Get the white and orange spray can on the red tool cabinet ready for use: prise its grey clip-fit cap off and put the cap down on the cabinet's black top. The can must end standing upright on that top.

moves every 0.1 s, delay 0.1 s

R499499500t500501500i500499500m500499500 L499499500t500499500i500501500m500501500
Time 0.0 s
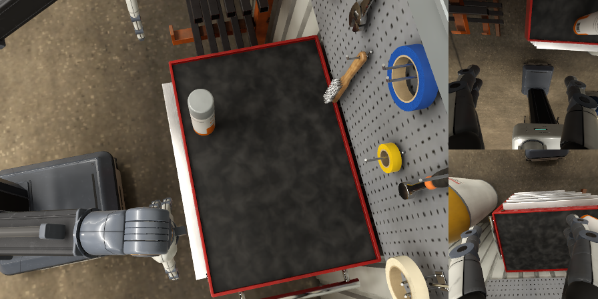C576 R472714258500600500480500598126t500425646i512574647m488574647e449663258 L448714391500600500520500402126t500575645i512426647m488426647e427663383

R499499504t500509500i500491500m500491500 L499501499500501498500t500491500i500509500m500509500
R499499509500500499500t500512500i500488500m500488500 L500504497499501496500t500488500i500512500m500512500
R499498515500501498500t500511500i500489500m500489500 L501507495499502494500t500489500i500511500m500511500
R500498518t500508499i500496499m500496499 L502509494498503492500t500497500i500501500m500501500
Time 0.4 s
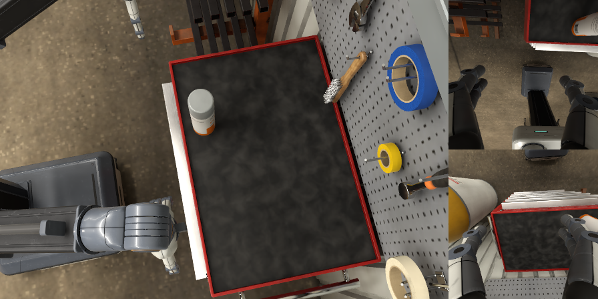C576 R472714260501600500480500598111t500435646i512563647m488563647e449663260 L449715390503600499519499402112t500565646i512436647m488436647e426664383

R500498520500501498500i500496500m500496500 L503511493498504491500t500492502i500506502m500506502
R500498521501501498500t500498500i500499500m500499500 L503513493498504490500t500501500i500503500m500503500
R500498523501501497500t500505502i500491501m500491501 L503514491498504489500t500499499i500503499m500503499
R501499525501501497500t500501500i500500499m500500499 L503515491498504488500t500501499i500499499m500499499
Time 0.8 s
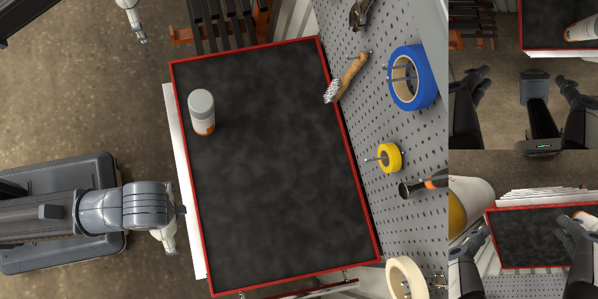C576 R473714269503600500482500598103t500439646i512559647m488559647e448663266 L451720388515599496513494401102t500561647i512441648m488441648e421669382

R501499526500501497500t500509501i500493501m500493501 L504516490497505488500t500488501i500507501m500507501
R501499527500501497500t500499499i500502499m500502499 L504517490497505487500t500499500i500500499m500500499
R501499528500502497500 L504517490497505486500t500496500i500504500m500504500
R500499530501502497500 L504518490497505485500t500505499i500497499m500497499
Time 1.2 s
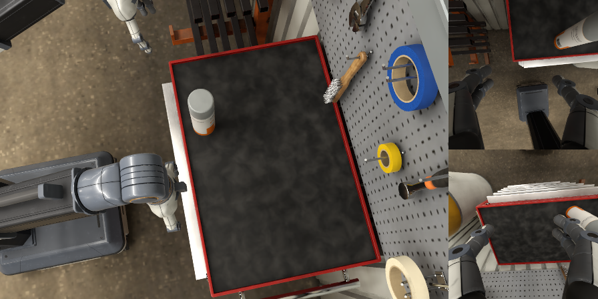C576 R474714279508600500483501599095t500444646i512555647m488555647e447663275 L453727384532594491505489401095t500556647i512444647m488444647e413677381

R500499530501502497500 L504518489497506485500
R500500531501501496500 L504518488497506485500
R501500530501501496500 L504517488497506484500
R500500530501502496500 L505518488497506484500i500499500m500499500
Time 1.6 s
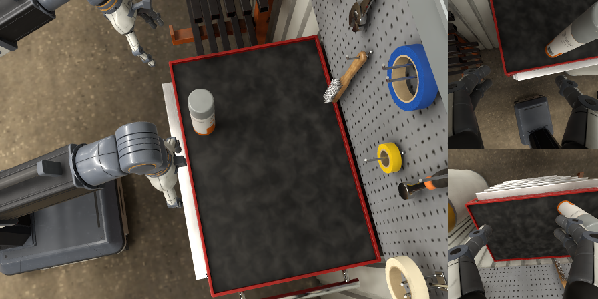C576 R474714292512599501486501599099t500441646i512557646m488557646e445664285 L456735379549586484494485401101t500560646i512442647m488442647e405688380

R500499530500502496500 L505518487497506484500
R500500531500502497500 L506518486497506483500
R502501529501502497500 L506517485497506483500
R503501528501502496500 L506517485496506483500
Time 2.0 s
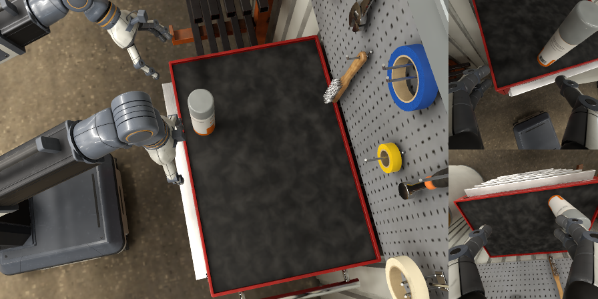C576 R475714304517599501489501599099t500441646i512557646m488557646e443664295 L459742374566572476482484403102t500560646i512441647m488441647e397701378

R502501527501501496500 L506516485496506484500
R502502527501501496500 L505516486497506484500
R502502526501502496500 L505515487497506484500
R501502525500502496500 L505514487497506484500
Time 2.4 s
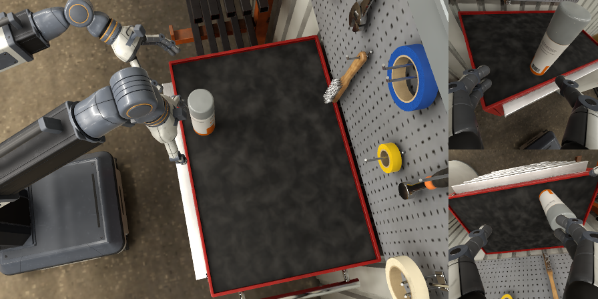C576 R476715314521598501491501600099t500441646i512557646m488557646e442666304 L462748368576557468472484405102t500560646i512441647m488441647e393714377

R500502524500501496500 L505513486497506484500
R500503523501501497500 L505512485497506485500
R500502521501502497500 L504512486497506486500
R501501520501502497500 L504511487497506486500
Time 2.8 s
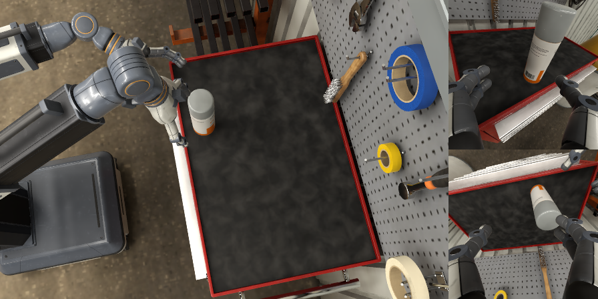C576 R477717325526597501493501600099t500441646i512557646m488557646e440667313 L465754362584536459460488409102t500560646i512441647m488441647e391728377

R500501519500501497500 L504510488497505486500
R501501518500501497500 L504509488497505487500
R501501516500501497500 L503508488498505488500
R500501515501501497500 L503507489498504489500
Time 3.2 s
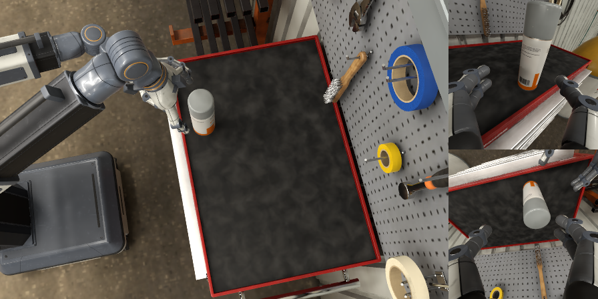C576 R478718332530595501495501600099t500441646i512557646m488557646e439669320 L467758358586520452453492412102t500560646i512441647m488441647e392739377

R500501513501501497500 L503506490498504490500
R500501511 L503505491498504491500
R500501510500501498500 L503505492499503492500
R500500508 L503504493499503493500
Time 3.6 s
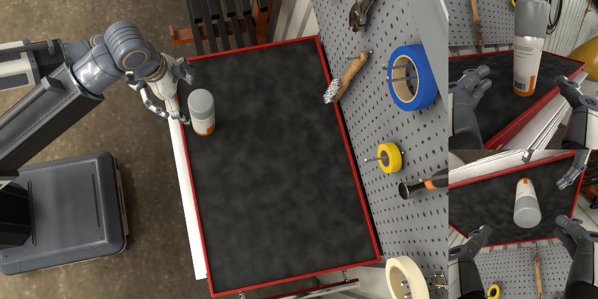C576 R479719338533594501497500600099t500441646i512557646m488557646e438670325 L468761353584505447447498415102t500560646i512441647m488441647e395748377

R499500505 L501502495499502495500
R499499502 L500500497
hold
hold
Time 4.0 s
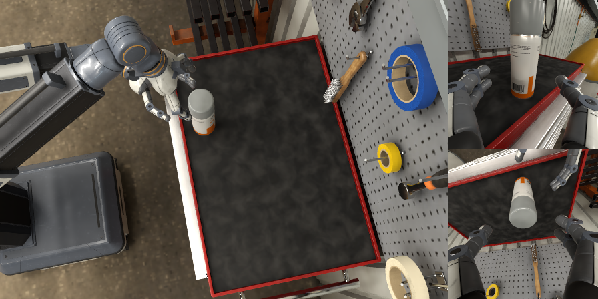C576 R479720340534594500497501600099t500441646i512557646m488557646e438671327 L469762352583500445445500417102t500560646i512441647m488441647e396753376

hold
hold
hold
R498497499 L499497499
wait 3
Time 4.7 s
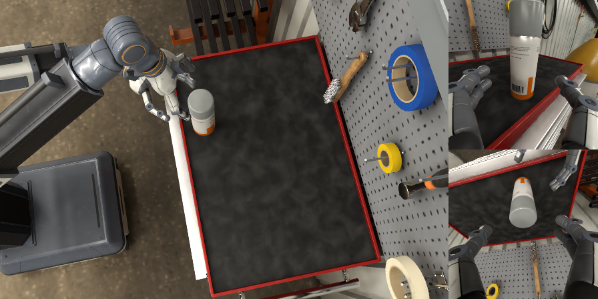C576 R479719340534594501497500600099t500441646i512557646m488557646e438670327 L469761352583500445445500417102t500560646i512441647m488441647e396752376

L501499497t500495500i500505500m500505500
L505499495
L508499493i500505500m500505500
L510499492t500498500i500503500m500503500
L511499490
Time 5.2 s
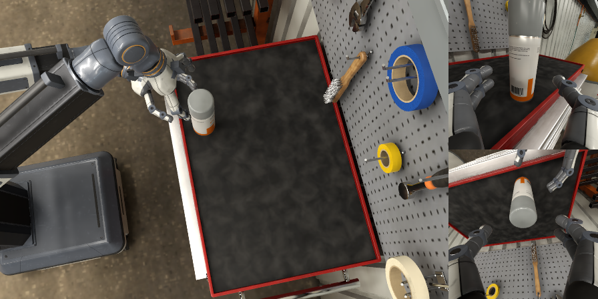C576 R479719340534594500497500600099t500441646i512557646m488557646e438670327 L471761350583500445445500417093t500556646i512445646m488445646e398753375

L513498489t500502500
L514498490t500497500i500505500m500505500
L515498490t500498500i500501500m500501500
L514498490t500497500i500502500m500502500
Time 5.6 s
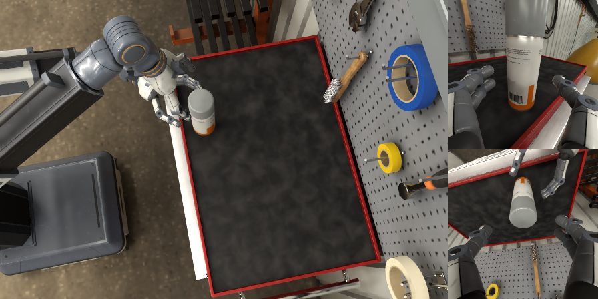C576 R479719340534594500497500600099t500441646i512557646m488557646e438670327 L477761346583500445445500417090t500556646i512448646m488448646e403753372

L513498490t500500499i500498500m500498500
L512498490
L511499491t500501500
L509499493
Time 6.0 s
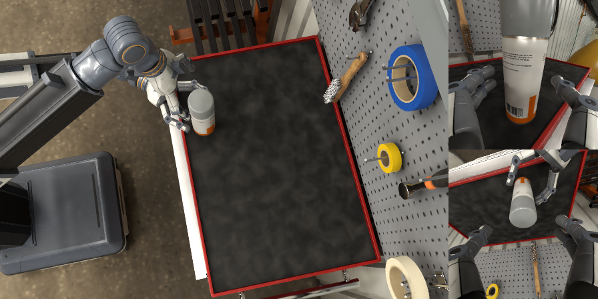C576 R479719340534594500497500600099t500441646i512557646m488557646e438670327 L483761342583500445445500417088t500553645i512448647m488448647e409753369

L507499494
L504498496
hold
hold
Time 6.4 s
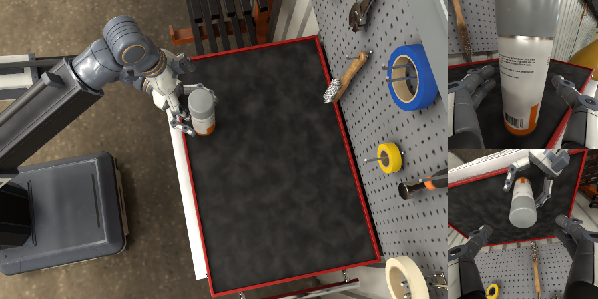C576 R479719340534594500497500600099t500441646i512557646m488557646e438670327 L486761340583500445445500417089t500554646i512448646m488448646e412753368

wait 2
Lt500495500i500505500m500505500
Lt500494500
Li500505500m500505500
Li500505500m500505500
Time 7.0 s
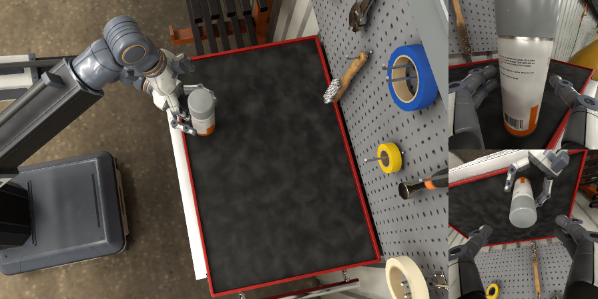C576 R479719340534594500497500600099t500441646i512557646m488557646e438670327 L486761340583500445445500417080t500549646i512452646m488452646e412753368

Li500505500m500505500
Lt500498500i500505500m500505500
Lt500497500i500505500m500505500
Lt500496500i500505500m500505500
Lt500496500i500505500m500505500
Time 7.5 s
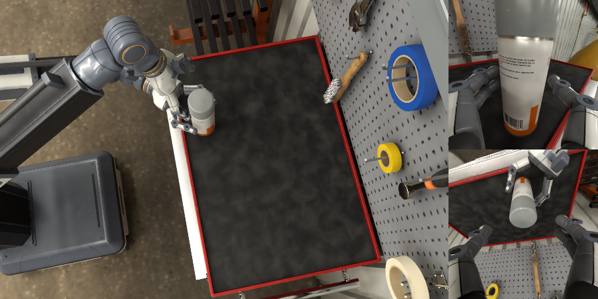C576 R479719340534594500497500600099t500441646i512557646m488557646e438670327 L486761340583500445445500417074t500548646i512457646m488457646e412753368

Lt500497500i500505500m500505500
Lt500495500i500505500m500505500
Lt500495500i500499500m500499500
Lt500495500i500498500m500498500
Li500504500m500504500
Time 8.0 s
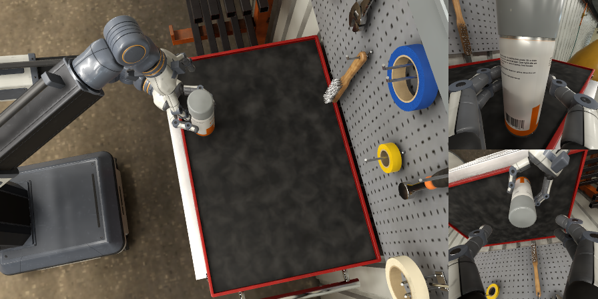C576 R479719340534594501497500600099t500441646i512557646m488557646e438670327 L486761340583500445445500417063t500541646i512461647m488461647e412753368

Lt500487498i500512499m500512499
Lt500478495i500519497m500519497
Lt500475494i500519496m500519496
Lt500474494i500520496m500520496
hold
Li500520496m500520496
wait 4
L498499500
hold
hold
hold
R500502499t500506500i500494500m500494500
R502506499
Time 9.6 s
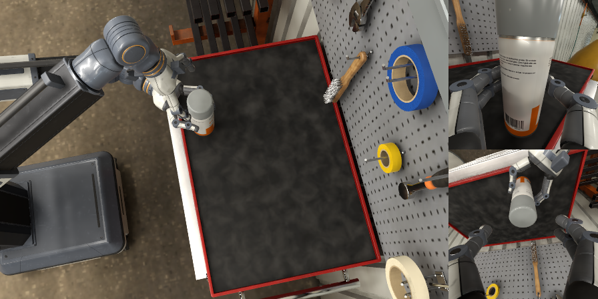C576 R479719340534594501497500600099t500441646i512557646m488557646e438670327 L486761340583500445445500417058t500539645i512464647m488464647e412753368

R503510499
R503511499
R504514499t500501500
R505516498t500498500i500499500m500499500
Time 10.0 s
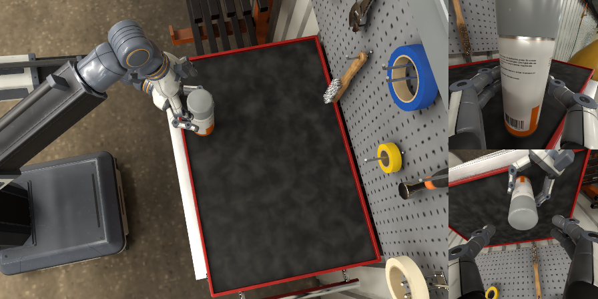C576 R480723340534594500497500600088t500447646i512552646m488552646e439673327 L486761340583500445445500417058t500539645i512464647m488464647e412753368

R506517498t500501500i500496500m500496500
R506517499i500499501m500499501
R506517500
R505516499i500501500m500501500
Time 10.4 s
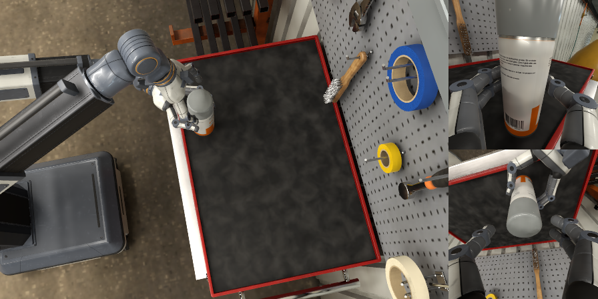C576 R483730340534594500497501600086t500447646i512550646m488550646e441680327 L486761340583500445445500417058t500539645i512464647m488464647e412753368

R505515499
R504513500
R503510500
R502508499
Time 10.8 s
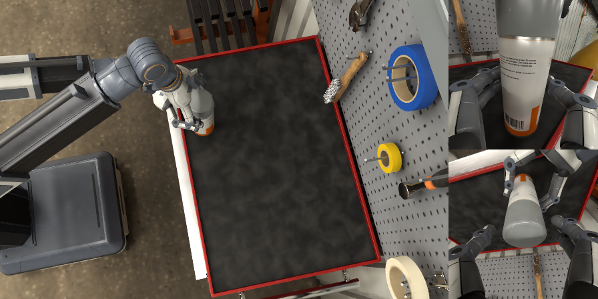C576 R485737340534594500497500600086t500448646i512550647m488550647e443685327 L486761340583500445445500417058t500539645i512464647m488464647e412753368

R501504499
hold
hold
Rt500505500i500495500m500495500
hold
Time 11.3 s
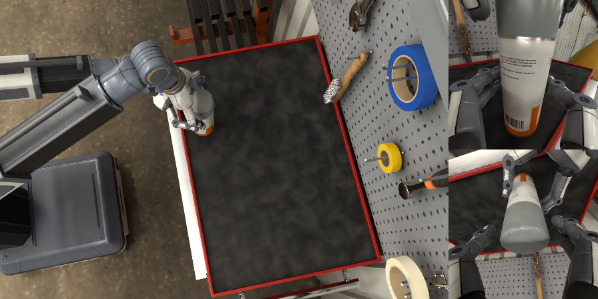C576 R486739340534594500497500600086t500448646i512551646m488551646e444687327 L486761340583500445445500417058t500539645i512464647m488464647e412753368

Rt500505500i500495500m500495500
Ri500495500m500495500
Ri500495500m500495500
Rt500502500i500495500m500495500
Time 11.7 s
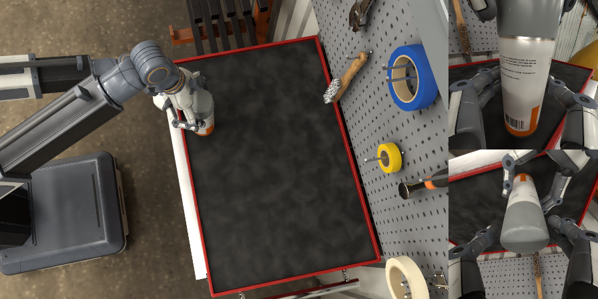C576 R486739340534594501497500600076t500452646i512546646m488546646e444687327 L486761340583500445445500417058t500539645i512464647m488464647e412753368

Rt500503500i500495500m500495500
Rt500504500i500495500m500495500
Rt500504500i500495500m500495500
Rt500505500i500501500m500495500
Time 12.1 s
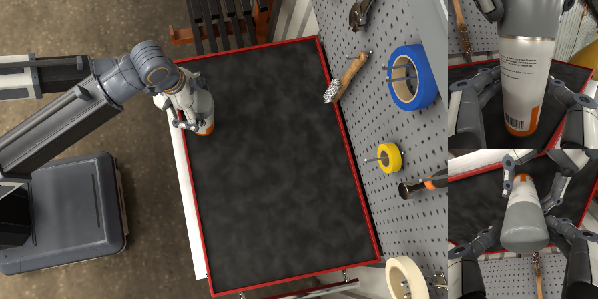C576 R486739340534594501497500600067t500456646i512540647m488539646e444687327 L486761340583500445445500417058t500539645i512464647m488464647e412753368

R499499499t500505500i500501500m500500501
Rt500505500m500501500
Rt500505500
Rt500501500i500499500m500499500
Rt500509499i500492500m500491499
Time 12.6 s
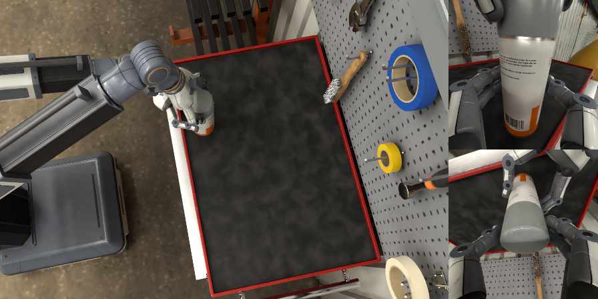C576 R486739340534594501497500600061t500462646i512541647m488539647e444687327 L486761340583500445445500417058t500539645i512464647m488464647e412753368

Rt500518496i500484498m500484497
Rt500524494i500479497m500479496
hold
Rt500525493i500479496m500479496
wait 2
R499497499501500499500
hold
R498496499502500499500
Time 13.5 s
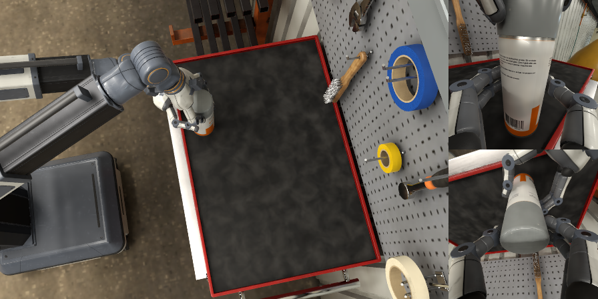C576 R486739340534594501497500600057t500464645i512539647m488537646e444687326 L486761340583500445445500417058t500539645i512464647m488464647e412753368

hold
R499495499502501500500
R499494499502501500500
R498493499503500499500 L499499500
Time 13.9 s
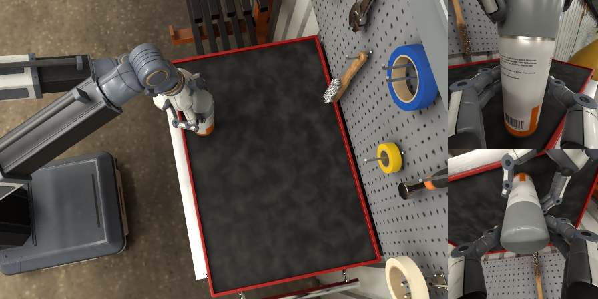C576 R486739339535594502497498600057t500464645i512539647m488537647e443687326 L486761340583500445445500417058t500539645i512464647m488464647e412753368

hold
R498497498502500500500
R499497499502500500500
R499497499502500500500
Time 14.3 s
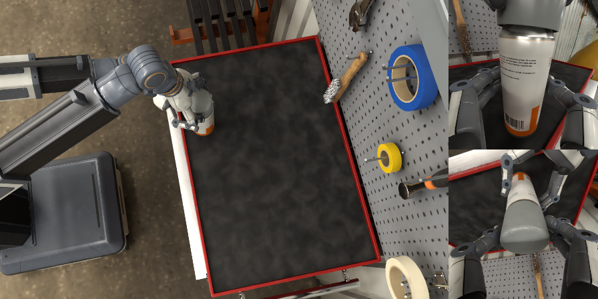C576 R486738339535593505497496600057t500464645i512539647m488537647e443686324 L486761340583500445445500417058t500539645i512464647m488464647e412753368

R499498499
R499498499501500500500
R499498499
hold
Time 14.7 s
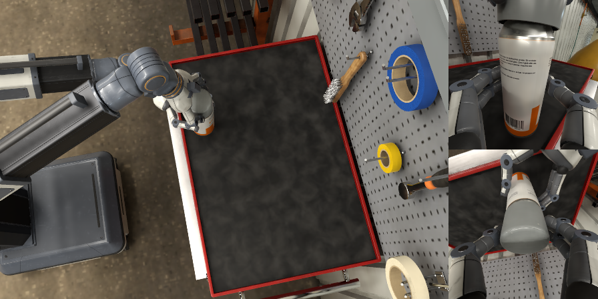C576 R486737339535593507497493600057t500464645i512539647m488537647e443686323 L486761340583500445445500417058t500539645i512464647m488464647e412753368

hold
R499495499
R499492499
R499489500499500500500
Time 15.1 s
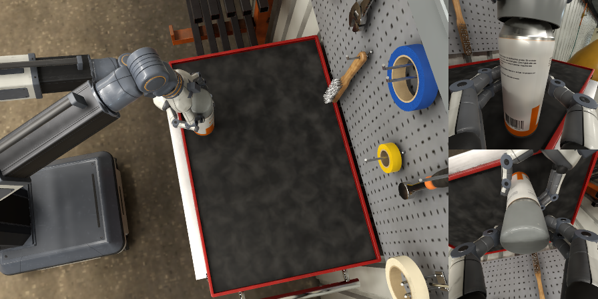C576 R486736339535593507497493600057t500464645i512539647m488537647e443686323 L486761340583500445445500417058t500539645i512464647m488464647e412753368

R499487500
R499485501498500500500
R499483500
R499483501498500500500
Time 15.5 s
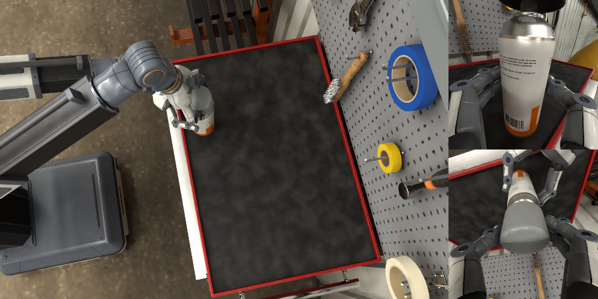C576 R486731339535593505497495600057t500464645i512539647m488537647e443682323 L486761340583500445445500417058t500539645i512464647m488464647e412753368

R499482499498500500500
R500481498498500500500
R501480495498500500500
R503482490497500501500
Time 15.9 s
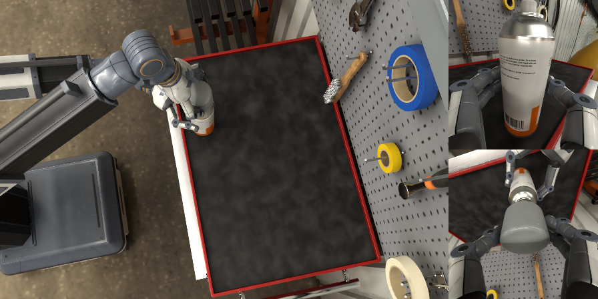C576 R486725339535594503497498600057t500464645i512539647m488537647e444676325 L486761340583500445445500417058t500539645i512464647m488464647e412753368

R505484484
R507491479
R508496477
R509500475
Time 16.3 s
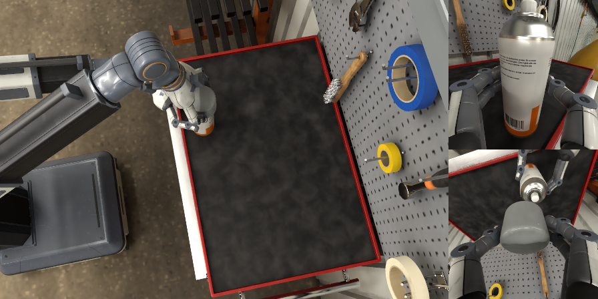C576 R488720334534594501497500600057t500464645i512539647m488537647e446671322 L486761340583500445445500417058t500539645i512464647m488464647e412753368

R510501474
R510502473499500500500
R509502474
R509506474
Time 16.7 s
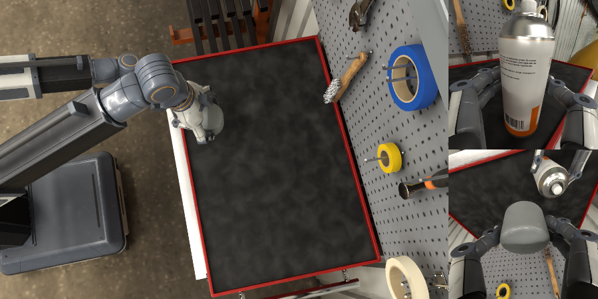C576 R493721322534594501497500600057t500464645i512539647m488537647e450671313 L486761340583500445445500417058t500539645i512464647m488464647e412753368

R509511475
R509516475
R509519476
R509520477
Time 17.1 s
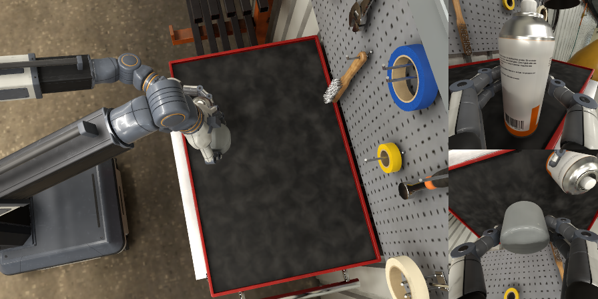C576 R497726312534594500497501600057t500464645i512539647m488537647e453675305 L486761340583500445445500417058t500539645i512464647m488464647e412753368

R508521480
R506522484
R505523486
R505524488
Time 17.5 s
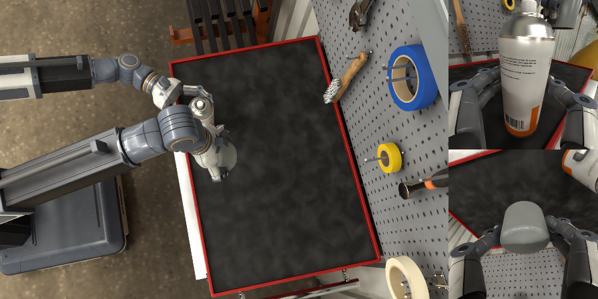C576 R500736305534594500497501600057t500464645i512539647m488537647e456683298 L486761340583500445445500417058t500539645i512464647m488464647e412753368

R504525490
R503526492
R502526492
R501526493
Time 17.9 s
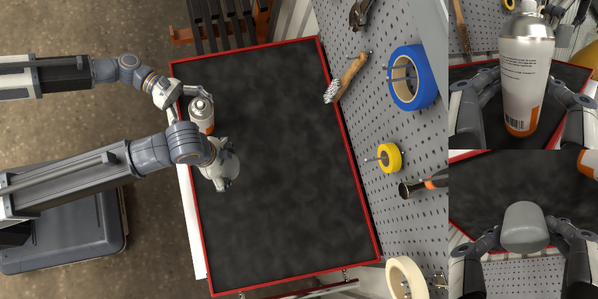C576 R503746301534594500497501600057t500464645i512539647m488537647e458692294 L486761340583500445445500417058t500539645i512464647m488464647e412753368

R501525495
R501523497
R501522499
R500521499
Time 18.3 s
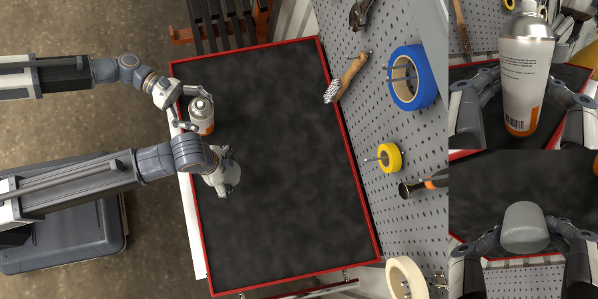C576 R503757299534594500497501600057t500464645i512539647m488537647e458701293 L486761340583500445445500417058t500539645i512464647m488464647e412753368

R499520499
R499518499
R499516500
R500515500
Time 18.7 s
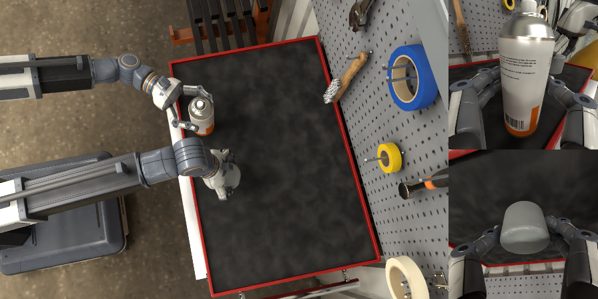C576 R504765299534594500497501600057t500464645i512539647m488537647e458709292 L486761340583500445445500417058t500539645i512464647m488464647e412753368

R499513500
R499512499
R499510499
R499508499
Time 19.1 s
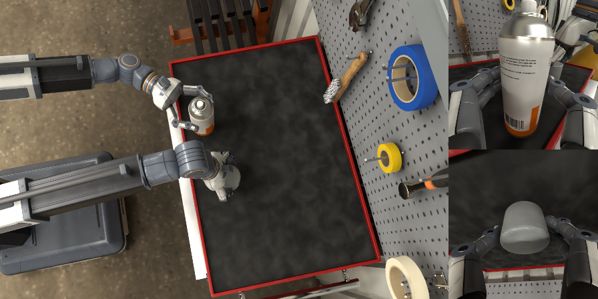C576 R504771299534594500497501600057t500464645i512539647m488537647e459714292 L486761340583500445445500417058t500539645i512464647m488464647e412753368

R499506500
hold
hold
hold
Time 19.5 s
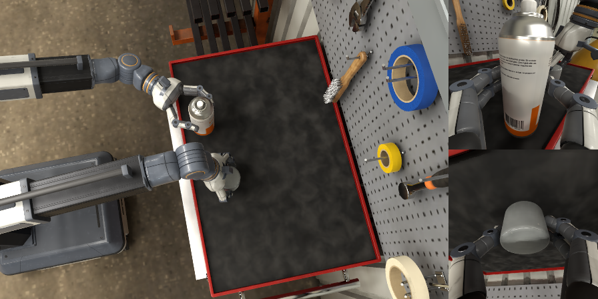C576 R504774299534594500497501600057t500464645i512539647m488537647e459716292 L486761340583500445445500417058t500539645i512464647m488464647e412753368

hold
R499500499
R499501499
R499502500
R499502500
R499501500
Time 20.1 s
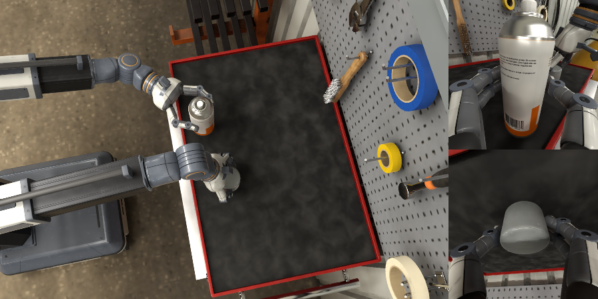C576 R504775299534594500497501600057t500464645i512539647m488537647e459717292 L486761340583500445445500417058t500539645i512464647m488464647e412753368

R499501500
hold
R499500500
R499500499
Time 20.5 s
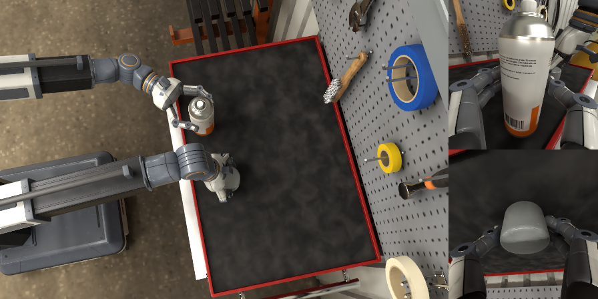C576 R504775299534594500497501600057t500464645i512539647m488537647e459718292 L486761340583500445445500417058t500539645i512464647m488464647e412753368

R499501499
hold
R499500500
R499501500
hold
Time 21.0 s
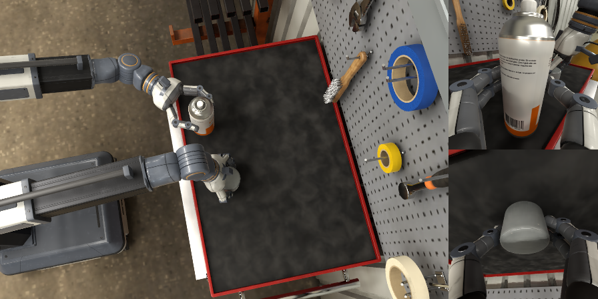C576 R504776299534594500497501600057t500464645i512539646m488537646e459719292 L486761340583500445445500417058t500539645i512464647m488464647e412753368

R499498500
hold
hold
hold
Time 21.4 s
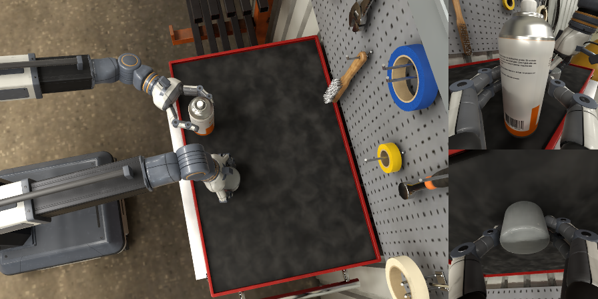C576 R504776299534594500497501600057t500464645i512539646m488537646e459718292 L486761340583500445445500417058t500539645i512464647m488464647e412753368

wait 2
Rt500519496i500484497m500485498 Lt500481497i500516497m500516497
Rt500506499i500495499m500495499 Lt500493499i500505499m500505499
Rt500499500i500501500m500501500 Lt500501500i500499500m500499500
Rt500498500i500502500m500502500 Lt500502500i500498500m500498500
Rt500497500i500503500m500503500 Lt500503500i500497500m500497500
R499499500t500496500i500504500m500504500 Lt500504500i500496500m500496500
Rt500487500i500511500m500511500 Lt500511500i500488500m500488500
Rt500485500i500513500m500514500 L499498500t500513500i500485500m500485500
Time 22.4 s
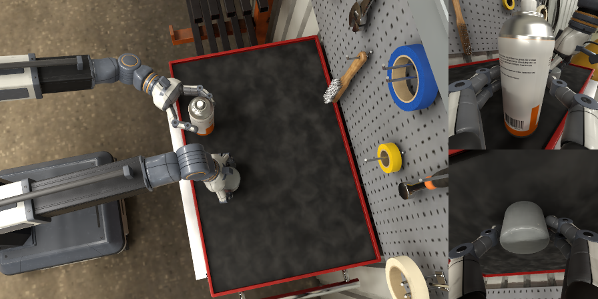C576 R504776299534594500497501600064t500460645i512542646m488540647e459719292 L486761340583500445445500417064t500542645i512461647m488461647e412753368

Ri500509500 Lt500510500
Li500494500m500494500
hold
Ri500501500
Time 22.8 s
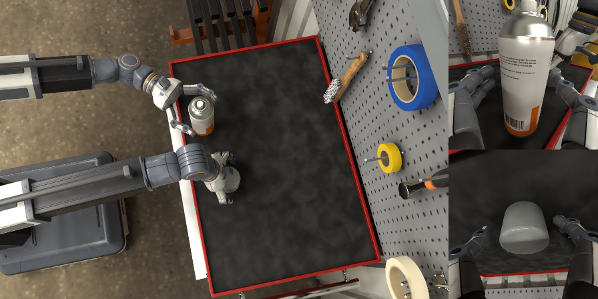C576 R504776299534594500497501600091t500445645i512553647m488554647e459719292 L486761340583500445445500417092t500555645i512446647m488446647e412753368

hold
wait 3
R498494499t500492500i500508500m500508500 L495498502t500508500i500492500m500492500
R497489499t500484500i500513500m500513500 L491497505t500517500i500487500m500487500
R495483499t500482500i500518500m500518500 L488497507t500519500i500482500m500482500
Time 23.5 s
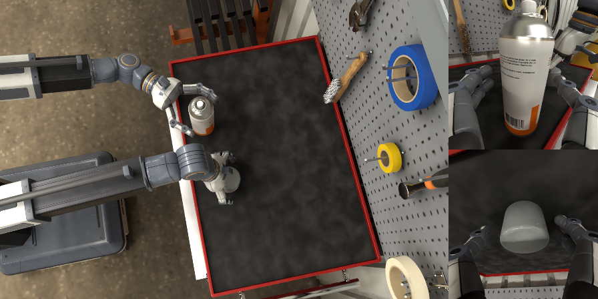C576 R504775299534594500497501600100t500441646i512558647m488558647e459718292 L485761341583500445445500417100t500559646i512442647m488442647e411753368

R494479499 L487496508
R494477498t500494500 L485496509
R493475498i500502500m500502500 L483495511
R492473497 L481495511
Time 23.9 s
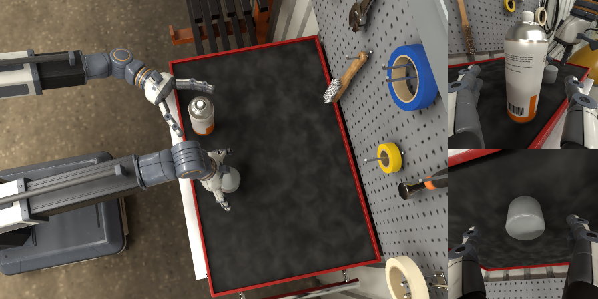C576 R502767298534594500497501600126t500425646i512574647m488574647e457712292 L480760344584500445445500416126t500576646i512426647m488426647e407752370

R491472497 L480495512t500499500
R490470497 L480495513
R489470496 L480495513
R488470496 L481495513
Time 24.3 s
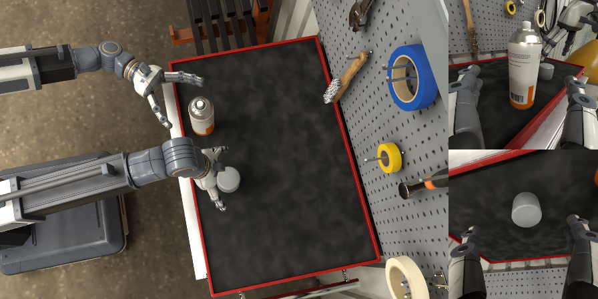C576 R499756297534594500497501600126t500424646i512574647m488574647e454703291 L472759349583500445445500417126t500575646i512426647m488426647e400751374

R487470495 L481495512
R488472496 L482495512
R489473496 L482496511
R489476496 L484496511
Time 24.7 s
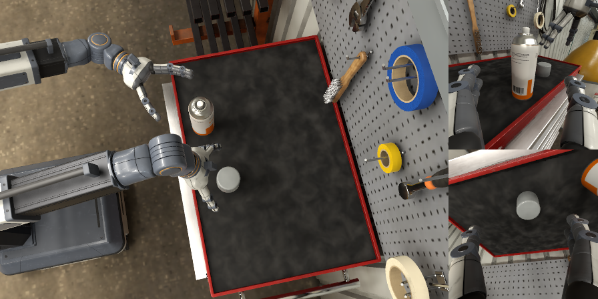C576 R494745296534594500497501600126t500424646i512574647m488574647e450694289 L465757355583500445445500417126t500575646i512426647m488426647e393749378

R489479495 L485496509
R490482495 L488496508
R492486496 L490497506
R495491498 L494498503
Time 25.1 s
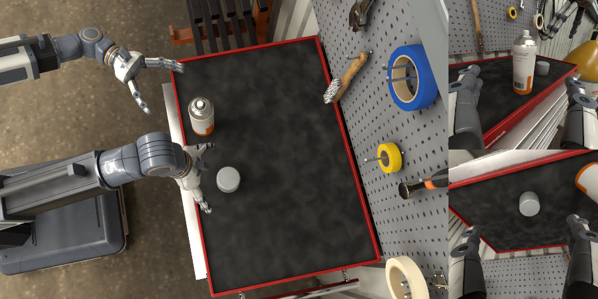C576 R491738294534594500497501600126t500424646i512574647m488574647e446687288 L460756358584500445445500416126t500575646i512426647m488426647e388748381

hold
L499499500
hold
hold
hold
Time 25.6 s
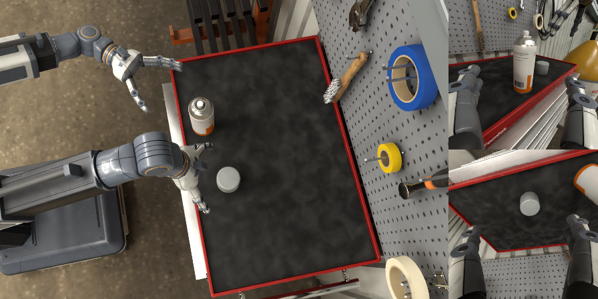C576 R490736294534594500497501600126t500424646i512574647m488574647e445685288 L459756359583500445445500417126t500575646i512426647m488426647e387748381

hold
hold
hold
hold
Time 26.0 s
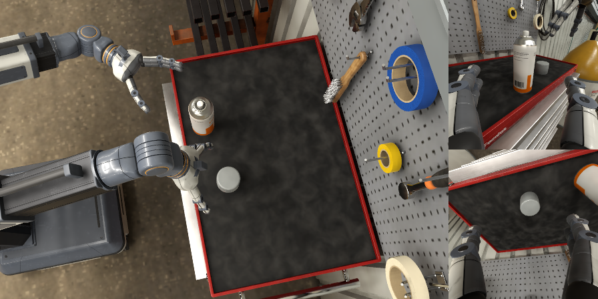C576 R490736294534594500497501600126t500424646i512574647m488574647e445685288 L459756359583500445445500417126t500575646i512426647m488426647e387748381

hold
hold
hold
hold
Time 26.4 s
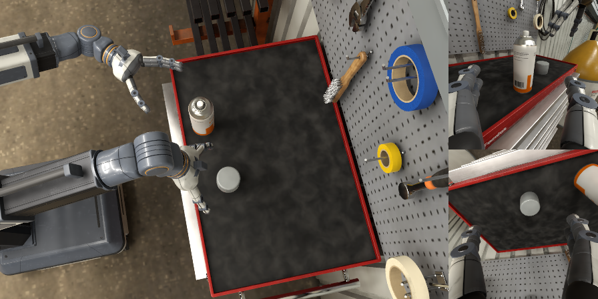C576 R490736294534594500497501600126t500424646i512574647m488574647e445685288 L459756359583500445445500417126t500575646i512426647m488426647e387748381

done
